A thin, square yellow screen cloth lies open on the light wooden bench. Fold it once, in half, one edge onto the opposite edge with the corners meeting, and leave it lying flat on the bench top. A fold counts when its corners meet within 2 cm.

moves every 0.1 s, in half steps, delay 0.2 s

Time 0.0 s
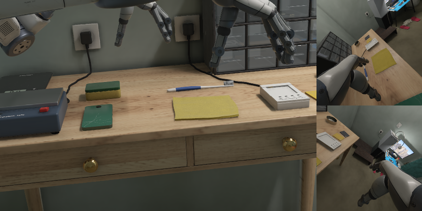C521 R534552428500600500600500508096t515488623i521606624m504606625r487607622l472604602e490507360 L486556505500600500400500492096t515512623i521394624m504394625r487393622l472396602e409547508

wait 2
Li501500500r500511501l500502501
Li502500500m501500500r500542494l502524507
Li502500500m502500500r502563467l506554496
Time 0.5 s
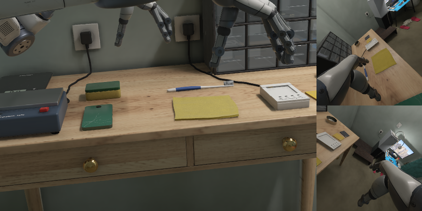C521 R534552428500600500600500508096t515488623i521606624m504606625r487607622l472604602e490507360 L486556505500600500400500492096t515512623i521394624m504394625r487394622l472396602e409547508

Lr503550448l507560468
Ll505537455
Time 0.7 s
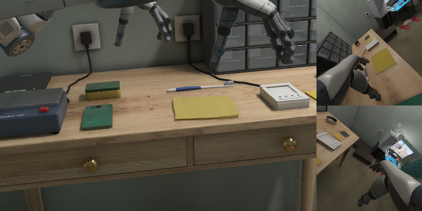C521 R534552428500600500600500508096t515488623i521606624m504606625r487607622l472604602e490507360 L486556505500600500400500492096t515512623i523395624m505394625r487424620l473412608e409547508

Ll501510465
Ll500500486
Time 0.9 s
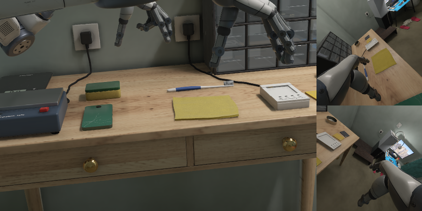C521 R534552428500600500600500508096t515488623i521606624m504606625r487607622l472604602e490507360 L486556505500600500400500492096t515512623i523394624m506394625r490460580l478459586e409547508

Lt500499500i500501500m500501500r500499495l500499494
L518506499t500488501i500515501m500512500
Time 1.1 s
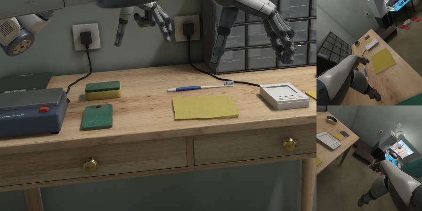C521 R534552428500600500600500508096t515488623i521606624m504606625r487607622l472604602e490507360 L486556505500600500400500492096t515512623i523394624m506394625r490461570l478461563e409547508

L544512495500502502500
L570520491500504502500t500486501i501513500m500512500
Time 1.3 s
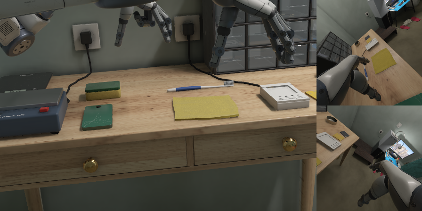C521 R534552428500600500600500508096t515488623i521606624m504606625r487607622l472604602e490507360 L487556505500600500400500492096t515511623i523396625m506395625r490460568l478461561e409547508

L584526491t500488500i501511500m500512500e551466517
L590532490500502500500t500487500i500512500m500512500e565480506
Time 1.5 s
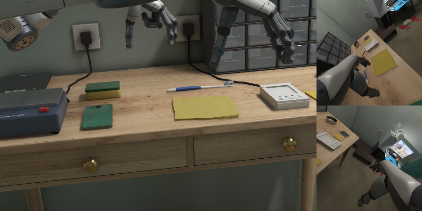C521 R534552428500600500600500508096t515488623i521606624m504606625r487607622l472604602e490507360 L493558505499600500400499493079t515501624i523409625m506405625r490460566l479461560e411545509

L590534490500504500500t500488500i500512500m500512500e576502491
L592540490500504500500t500489500i500512500m500512500
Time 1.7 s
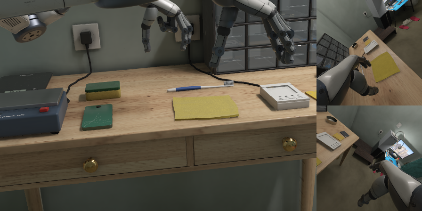C521 R534552428500600500600500508096t515488623i521606624m504606625r487607622l472604602e490507360 L502561503498600500400498495065t515493624i524415625m506412625r490460566l479461560e417541511

L591544488500504500500t500490500i500505500m500512500
L585548488500504500500t500492500i500505500m500505500
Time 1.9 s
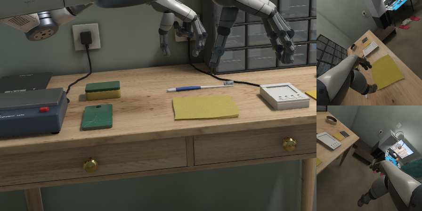C521 R534552428500600500600500508096t515488623i521606624m504606625r487607622l472604602e490507360 L512565502497600500400497496050t515486624i524423625m506420625r490460566l479461560e425540511

L579556489500504500500t500497500m501504500
L571568489500504500500t500501500i500501500m500501500
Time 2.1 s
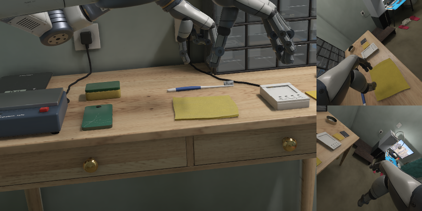C521 R534552428500600500600500508096t515488623i521606624m504606625r487607622l472604602e490507360 L521569501496600500400496498037t515480624i524427625m506427625r490460566l479461560e434543507

L558578492500504500500t500493498i499504499m500506498r500500499l500500499
L540574493500504500500t500499500i500501500m500501500r499500500l501500500
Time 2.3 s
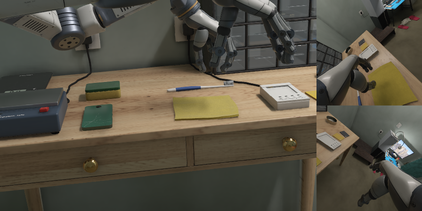C521 R534552428500600500600500508096t515488623i521606624m504606625r487607622l472604602e490507360 L529576500496600500400496499034t515478624i524430625m506429625r490460566l479461560e442545503

L522556497502504500500t500493499i500504499m500503499r500500499l500500499
L510532497502502500500t500502501i500499501m500498501r500500501l500500501
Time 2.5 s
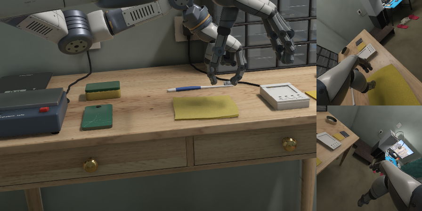C521 R534552428500600500600500508096t515488623i521606624m504606625r487607622l472604602e490507360 L535584499495600500400495501029t515475624i523431625m506431624r490460566l478461559e447547499

hold
hold
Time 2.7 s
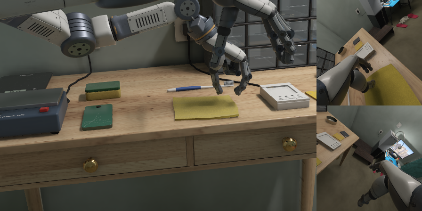C521 R534552428500600500600500508096t515488623i521606624m504606625r487607622l472604602e490507360 L537589499495600500400495502026t515473624i524432625m506432625r490460566l479461559e449548496

Li500499500
Lr500500499
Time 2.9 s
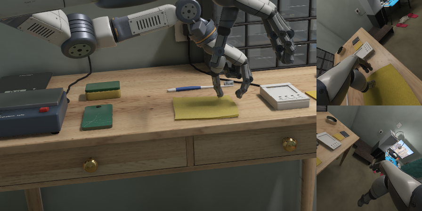C521 R534552428500600500600500508096t515488623i521606624m504606625r487607622l472604602e490507360 L537590499495600500400495502030t515476624i523431626m506430625r490460567l478461560e449549495

L500504500
L500506498
L500508496
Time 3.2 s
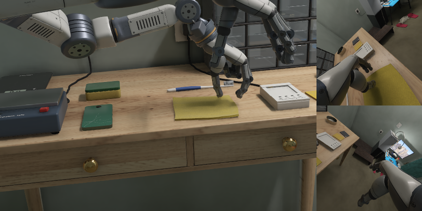C521 R534552428500600500600500508096t515488623i521606624m504606625r487607622l472604602e490507360 L537590499495600500400495502031t515476625i523430626m506430625r490460567l478461560e449549496

L500508496500502500500
L500510498
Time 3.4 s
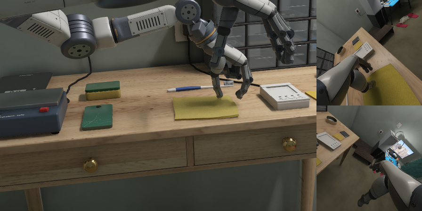C521 R534552428500600500600500508096t515488623i521606624m504606625r487607622l472604602e490507360 L537590499495600500400495502031t515476625i523430626m506430625r490460566l478461560e449549495

L500512500
L500512500
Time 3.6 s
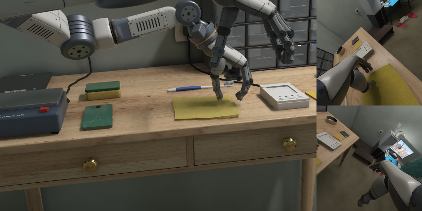C521 R534552428500600500600500508096t515488623i521606624m504606625r487607622l472604602e490507360 L537591498495600500400495503031t515476625i523430626m506430625r490460566l478461560e449549495

L500510500
L500510500
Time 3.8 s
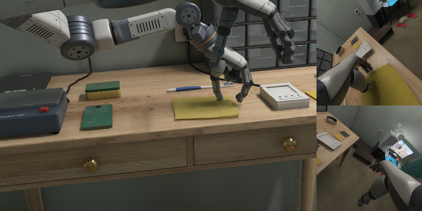C521 R534552428500600500600500508096t515488623i521606624m504606625r487607622l472604602e490507360 L537593498495600500400495503031t515476625i523430626m506430625r490460566l478461560e449550495

L500512500
L500512500
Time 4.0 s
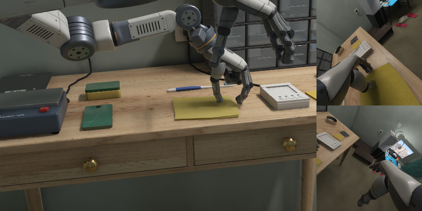C521 R534552428500600500600500508096t515488623i521606624m504606625r487607622l472604602e490507360 L537594498495600500400495503031t515476625i523430626m506430625r490460566l478461560e449550495

L500512500
L500512500
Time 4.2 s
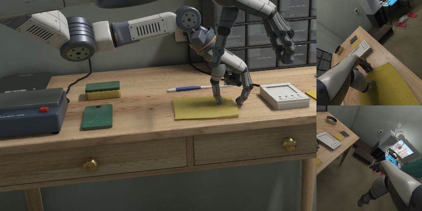C521 R534552428500600500600500508096t515488623i521606624m504606625r487607622l472604602e490507360 L537595498495600500400495503031t515476625i523430626m506430625r490460566l478461560e449550495

L500500500500500500500
L498500500
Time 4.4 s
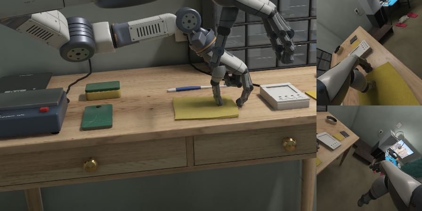C521 R534552428500600500600500508096t515488623i521606624m504606625r487607622l472604602e490507360 L537595498495600500400495503031t515477625i523431625m506430625r490460566l478461560e449551494

hold
hold
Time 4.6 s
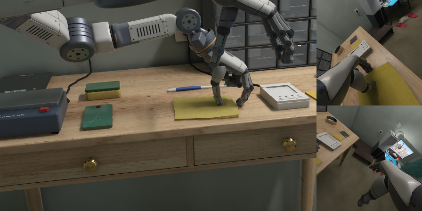C521 R534552428500600500600500508096t515488623i521606624m504606625r487607622l472604602e490507360 L537595498495600500400495503032t515477625i523430626m506430625r490460566l478461560e449551494

hold
Lt500499500
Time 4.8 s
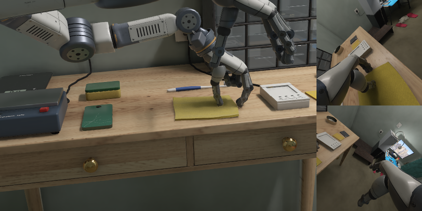C521 R534552428500600500600500508096t515488623i521606624m504606625r487607622l472604602e490507360 L537595498495600500400495503032t515477625i523430626m506430625r490460566l478461560e449551494

Lt500494500i500506500m500505500
L500502500
L500504500t500494500i500506500m500505500
L500506500t500495500i500506500m500505500
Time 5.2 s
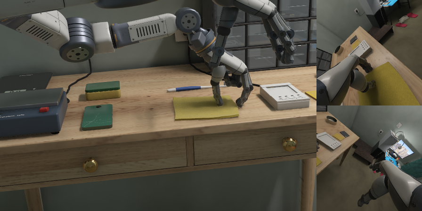C521 R534552428500600500600500508096t515488623i521606624m504606625r487607622l472604602e490507360 L537595498495600500400495503029t515475625i524431626m506431625r490460566l478461560e449551494

Lt500495500i500506500m500505500
L498508500t500494500i500507500m500505500
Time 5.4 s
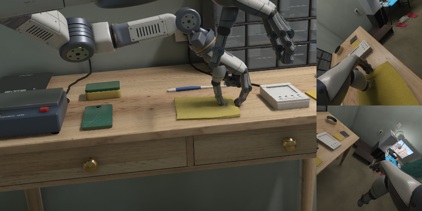C521 R534552428500600500600500508096t515488623i521606624m504606625r487607622l472604602e490507360 L537595498495600500400495503022t515472625i524435626m506435625r490460566l478461560e449551494

Lt500494500i500507500m500505500
Lt500493499i500507499m500505499
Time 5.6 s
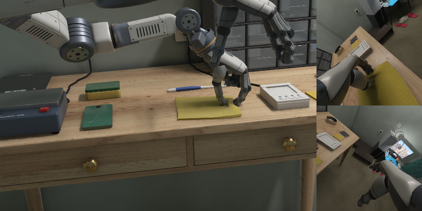C521 R534552428500600500600500508096t515488623i521606624m504606625r487607622l472604602e490507360 L537595498496600500400496503016t515470625i524439626m506438626r490460566l478461560e449551494

L500510500t500492499i500508499m500506500
Lt500497499i500507499m500505500
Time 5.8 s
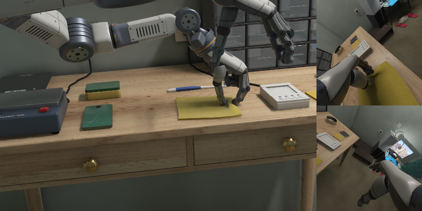C521 R534552428500600500600500508096t515488623i521606624m504606625r487607622l472604602e490507360 L537595498496600500400496503011t515468625i524443626m506441626r490460566l478461560e449551494

Li499507499m500505500
L500508500i499507498m500506500
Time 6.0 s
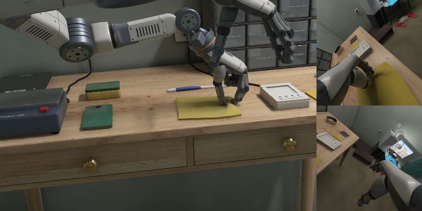C521 R534552428500600500600500508096t515488623i521606624m504606625r487607622l472604602e490507360 L537595498495600500400495503008t515467626i524445626m506444625r490460566l478461560e449551494

Lm500506499
Lt501495499i499502499m500502499
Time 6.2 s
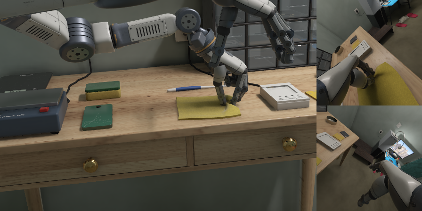C521 R534552428500600500600500508096t515488623i521606624m504606625r487607622l472604602e490507360 L537595498495600500400495503004t514468625i524450626m506447626r490460566l478461560e449551494

L498508500t502481495i497508497m499507496r500500499l501500498
Lt504466486i494515493m498514491r500500497
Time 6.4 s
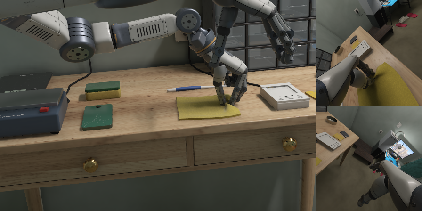C521 R534552428500600500600500508096t515488623i521606624m504606625r487607622l472604602e490507360 L537595498495600500400495503003t514468625i525451625m506450626r490460566l478461560e449551494

Lt506456477i493519490m498519487l501500497
Lr500500497
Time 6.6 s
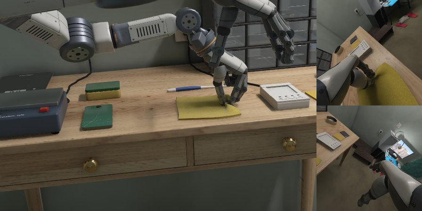C521 R534552428500600500600500508096t515488623i521606624m504606625r487607622l472604602e490507360 L537595498495600500400495503002t514467625i524452625m506449626r490460566l479461560e449551494

L500500500m497519488r500500497l501500497
L498486502500500496500r500500497
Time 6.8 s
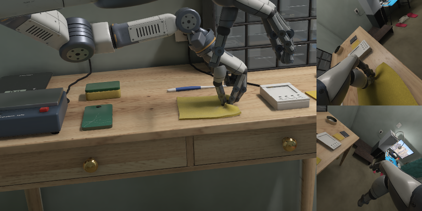C521 R534552428500600500600500508096t515488623i521606624m504606625r487607622l472604602e490507360 L537595498495600500400495503000t514465625i524454624m507450625r490460564l479461558e449551494

L494472502499500490500r500500497l500500498
L486460501499500488500t507458478r500500497l500500498
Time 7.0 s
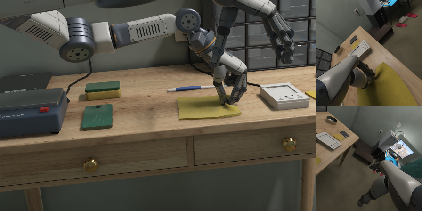C521 R534552428500600500600500508096t515488623i521606624m504606625r487607622l472604602e490507360 L537595498495600500400495503000t514465625i524453625m506450625r490460562l479461556e449551494

L480456501499500488500l500500498
L474460502499500488500r500499498l500499498
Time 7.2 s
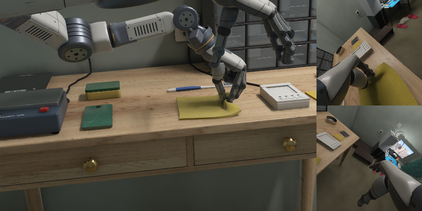C521 R534552428500600500600500508096t515488623i521606624m504606625r487607622l472604602e490507360 L536591498500600500400500503000t514465625i524453625m506450625r490460560l479461554e445551497

L474468500499500488500
L484482499l500499499
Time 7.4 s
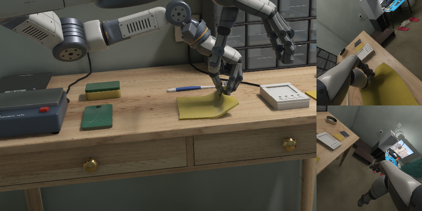C521 R534552428500600500600500508096t515488623i521606624m504606625r487607622l472604602e490507360 L535588498503600500400503503000t514464625i524453625m506450625r490460559l479461553e443551498

L494494500r499499499l500499499
hold
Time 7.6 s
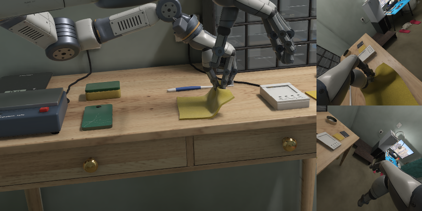C521 R534552428500600500600500508096t515488623i521606624m504606625r487607622l472604602e490507360 L532584498508600500400508503000t514464625i524452625m507450625r490460558l479460552e438551501

L500500500r500499499l500499499
L498500500500500498500r500498499
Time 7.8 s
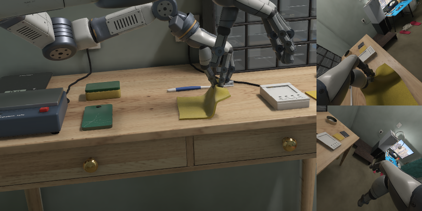C521 R534552428500600500600500508096t515488623i521606624m504606625r487607622l472604602e490507360 L531583498508600499400508503000t514464625i524452625m507450625r490459557l478459552e437551501

L486494505499500490500
L471486510501500478500
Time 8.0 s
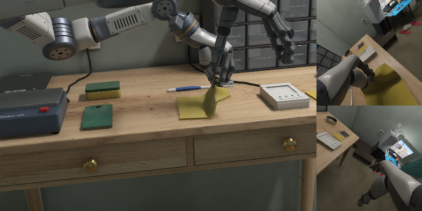C521 R534552428500600500600500508096t515488623i521606624m504606625r487607622l472604602e490507360 L531583498508600499400508503000t514464625i524452625m507450625r490458556l478458551e437551501

L456488509500500470500
L450500501500500468500m497520487
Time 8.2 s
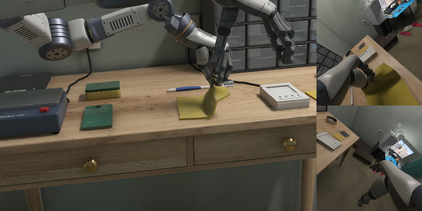C521 R534552428500600500600500508096t515488623i521606624m504606625r487607622l472604602e490507360 L529582499514599499401514503000t514464625i524452625m507450626r490457556l478458551e434551502

L450514497500500466500
L452526499500500466500
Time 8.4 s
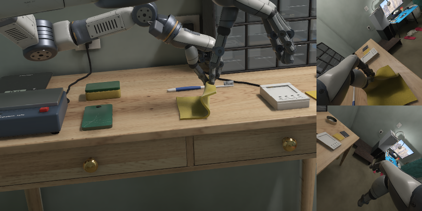C521 R534552428500600500600500508096t515488623i521606624m504606625r487607622l472604602e490507360 L524581500525597499403525502000t514464625i524452625m507450626r490457556l478458551e425551505

L456538501500500466500
L460544503500498466500
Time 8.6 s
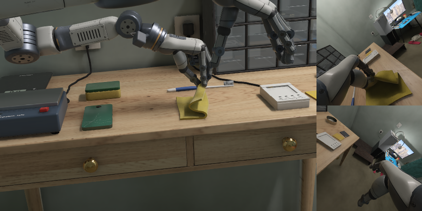C521 R534552428500600500600500508096t515488623i521606624m504606625r487607622l472604602e490507360 L519583500538593499407538502000t514464625i524452625m507449626r490457556l478458551e414553505

L466540502500498470500
L474530502500498476500
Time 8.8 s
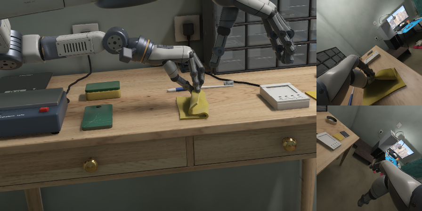C521 R534552428500600500600500508096t515488623i521606624m504606625r487607622l472604602e490507360 L515587500549587499413549502000t514464624i524452625m507449626r490457556l478458551e405555502

L486516501501500486500
L496506500
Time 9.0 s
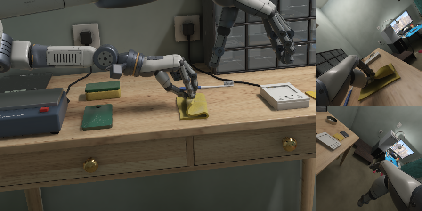C521 R534552428500600500600500508096t515488623i521606624m504606625r487607622l472604602e490507360 L512591500560580499420560501000t514463624i524452625m507449626r490457556l478458551e398555500

hold
hold
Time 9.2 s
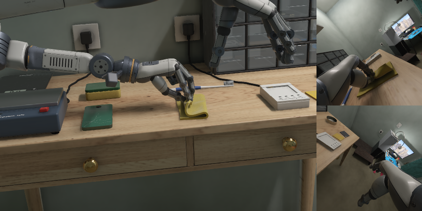C521 R534552428500600500600500508096t515488623i521606624m504606625r487607622l472604602e490507360 L511592500562579500421562501000t514463624i524452625m507449626r490457556l478458551e397554501

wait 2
L500496500
L498494500500498500500t505470485i496512494m498512491r500501502l500501501
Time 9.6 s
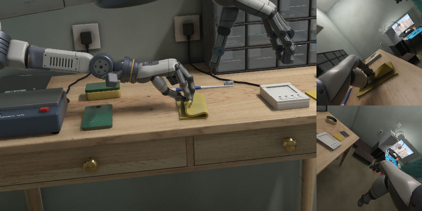C521 R534552428500600500600500508096t515488623i521606624m504606625r487607622l472604602e490507360 L511592500562579499421562501000t514463624i524452625m507449626r490457556l478458551e397554501

L498494500t502494496i500492500m499494497r500503503l501503503
L498494500t501514500i499477501m499482499r500502508l501502507
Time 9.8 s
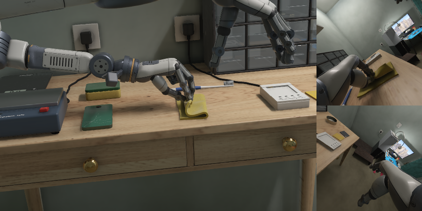C521 R534552428500600500600500508096t515488623i521606624m504606625r487607622l472604602e490507360 L511591500562579500421562501000t514463624i525452625m507449626r490457556l478458551e397554501

L496492498t500519501i498476501m499479500r500501505l501501504
L494492498t500520502i499481500m499482501r500500503l500500503
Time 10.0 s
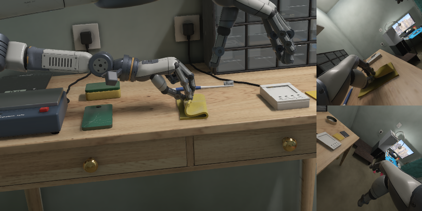C521 R534552428500600500600500508096t515488623i521606624m504606625r487607622l472604602e490507360 L511590500562579500421562500001t515462623i527448625m507444624r490459558l478460553e397555500

L488494501498500504500t500509500i498492499m500492500r500500502l500500502
L482494501499500510500t500502500m500499500
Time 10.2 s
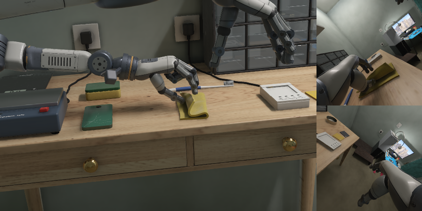C521 R534552428500600500600500508096t515488623i521606624m504606625r487607622l472604602e490507360 L510590500562579500421562500032t515476624i525430626m507429625r490460563l479461557e396555500

L476496500499500518500i499500500r500500502l500500502
L472502498500500524500r500500502
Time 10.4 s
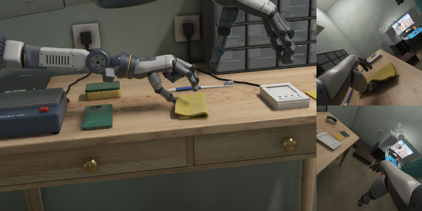C521 R534552428500600500600500508096t515488623i521606624m504606625r487607622l472604602e490507360 L509589500560580500420560500041t515481624i524426625m506424625r490460564l478461558e395555500

L476504500500500528500
L486504501500500532500
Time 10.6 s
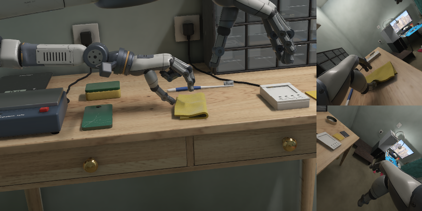C521 R534552428500600500600500508096t515488623i521606624m504606625r487607622l472604602e490507360 L505589500551586500414551500041t515481625i523426625m507426625r490460565l478461559e393554499

L496506500500500534500
L500508500500500536500
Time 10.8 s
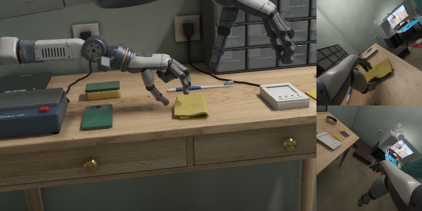C521 R534552428500600500600500508096t515488623i521606624m504606625r487607622l472604602e490507360 L503590500544590500410544500040t515481625i523426625m507426625r490460566l478461559e393554499

L502508500500500536500
L504508500500500538500
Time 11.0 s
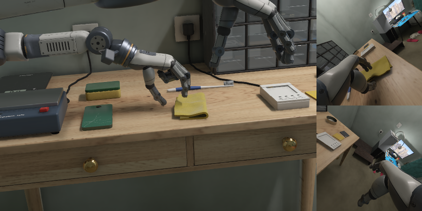C521 R534552428500600500600500508096t515488623i521606624m504606625r487607622l472604602e490507360 L502591500528596500404528500040t515481625i523426625m507426625r490460566l478461559e398551503

L504510500498500536500
L504508502498500534500
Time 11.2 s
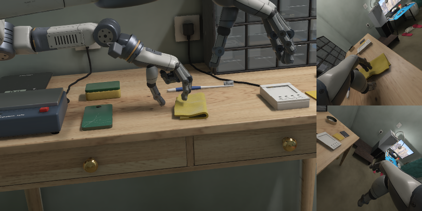C521 R534552428500600500600500508096t515488623i521606624m504606625r487607622l472604602e490507360 L502592500518598500402518500040t515481625i523426625m507426625r490460566l478461559e401550505

L500506502500500528500
L498502500501500520500
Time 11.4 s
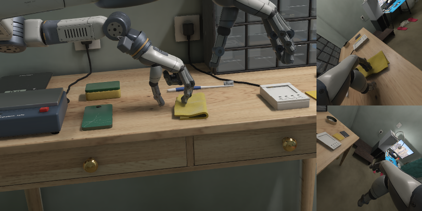C521 R534552428500600500600500508096t515488623i521606624m504606625r487607622l472604602e490507360 L502593500504600499400504501040t515481625i523426625m507426625r490460566l478461559e407547508

L496502498501500512500
L494494500
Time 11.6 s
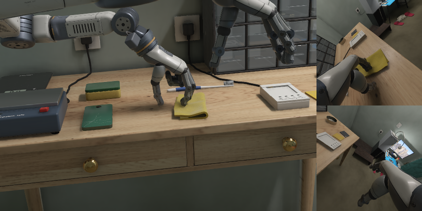C521 R534552428500600500600500508096t515488623i521606624m504606625r487607622l472604602e490507360 L501594500494600500400494501040t515481625i523426625m507426625r490460566l478461559e412545509

L494466502500500496500
L496434506499500490500
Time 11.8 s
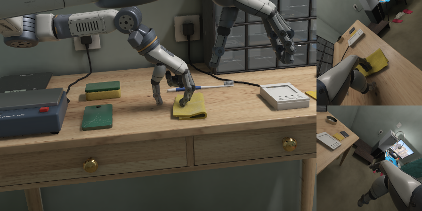C521 R534552428500600500600500508096t515488623i521606624m504606625r487607622l472604602e490507360 L501594500491600500400491500040t515481625i523426625m507426625r490460566l478461559e414545510

L497416516499500488500
L496410530499500488500
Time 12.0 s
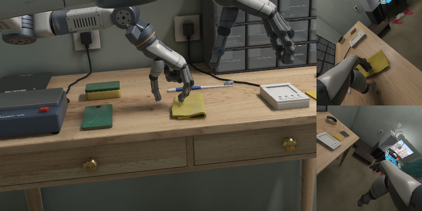C521 R534552428500600500600500508096t515488623i521606624m504606625r487607622l472604602e490507360 L500589501493600500400493500040t515481625i523426625m507426625r490460566l478461559e413543511

L497410540499500488500
L499414546499500490500
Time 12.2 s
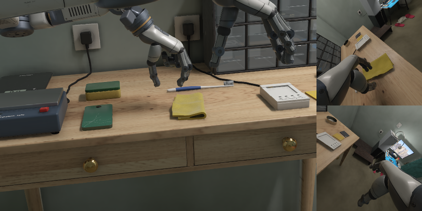C521 R534552428500600500600500508096t515488623i521606624m504606625r487607622l472604602e490507360 L500579503498600500400498500040t515481625i523426625m507426625r490460566l478461559e411539512

L501428542501500490500
L502446534501500492500
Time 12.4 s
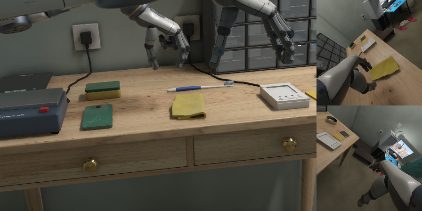C521 R534552428500600500600500508096t515488623i521606624m504606625r487607622l472604602e490507360 L500569508503600500400503500040t515481625i523426625m507426625r490460566l478461559e409536513

L501470520
hold
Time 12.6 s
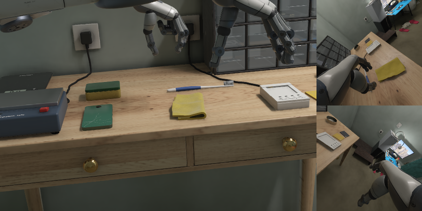C521 R534552428500600500600500508096t515488623i521606624m504606625r487607622l472604602e490507360 L500562512506600500400506500040t515481625i523426625m507426625r490460566l478461559e409535513

hold
hold
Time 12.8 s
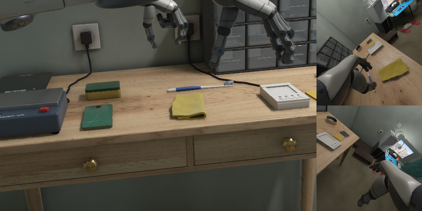C521 R534552428500600500600500508096t515488623i521606624m504606625r487607622l472604602e490507360 L500560514507600500400507500040t515481625i523426625m507426625r490460566l478461559e409534514

hold
hold
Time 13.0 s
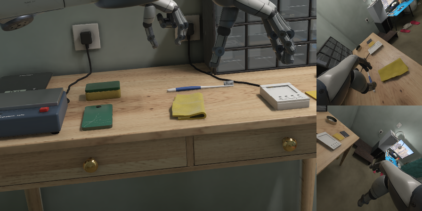C521 R534552428500600500600500508096t515488623i521606624m504606625r487607622l472604602e490507360 L500560514507600500400507500040t515481625i523426625m507426625r490460566l478461559e409534514

hold
hold
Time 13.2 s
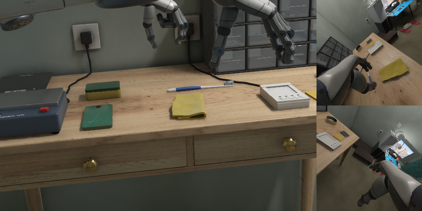C521 R534552428500600500600500508096t515488623i521606624m504606625r487607622l472604602e490507360 L500560514507600500400507500040t515481625i523426625m507426625r490460566l478461559e409534514

hold
hold
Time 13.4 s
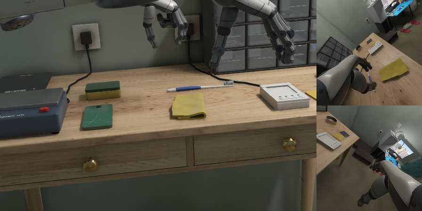C521 R534552428500600500600500508096t515488623i521606624m504606625r487607622l472604602e490507360 L500560514507600500400507500040t515481625i523426625m507426625r490460566l478461559e409534514

hold
hold
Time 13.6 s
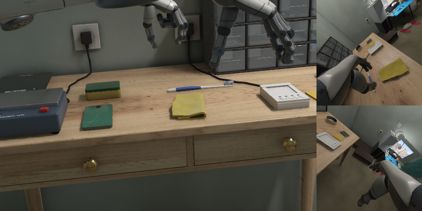C521 R534552428500600500600500508096t515488623i521606624m504606625r487607622l472604602e490507360 L500560514507600500400507500040t515481625i523426625m507426625r490460566l478461559e409534514

done
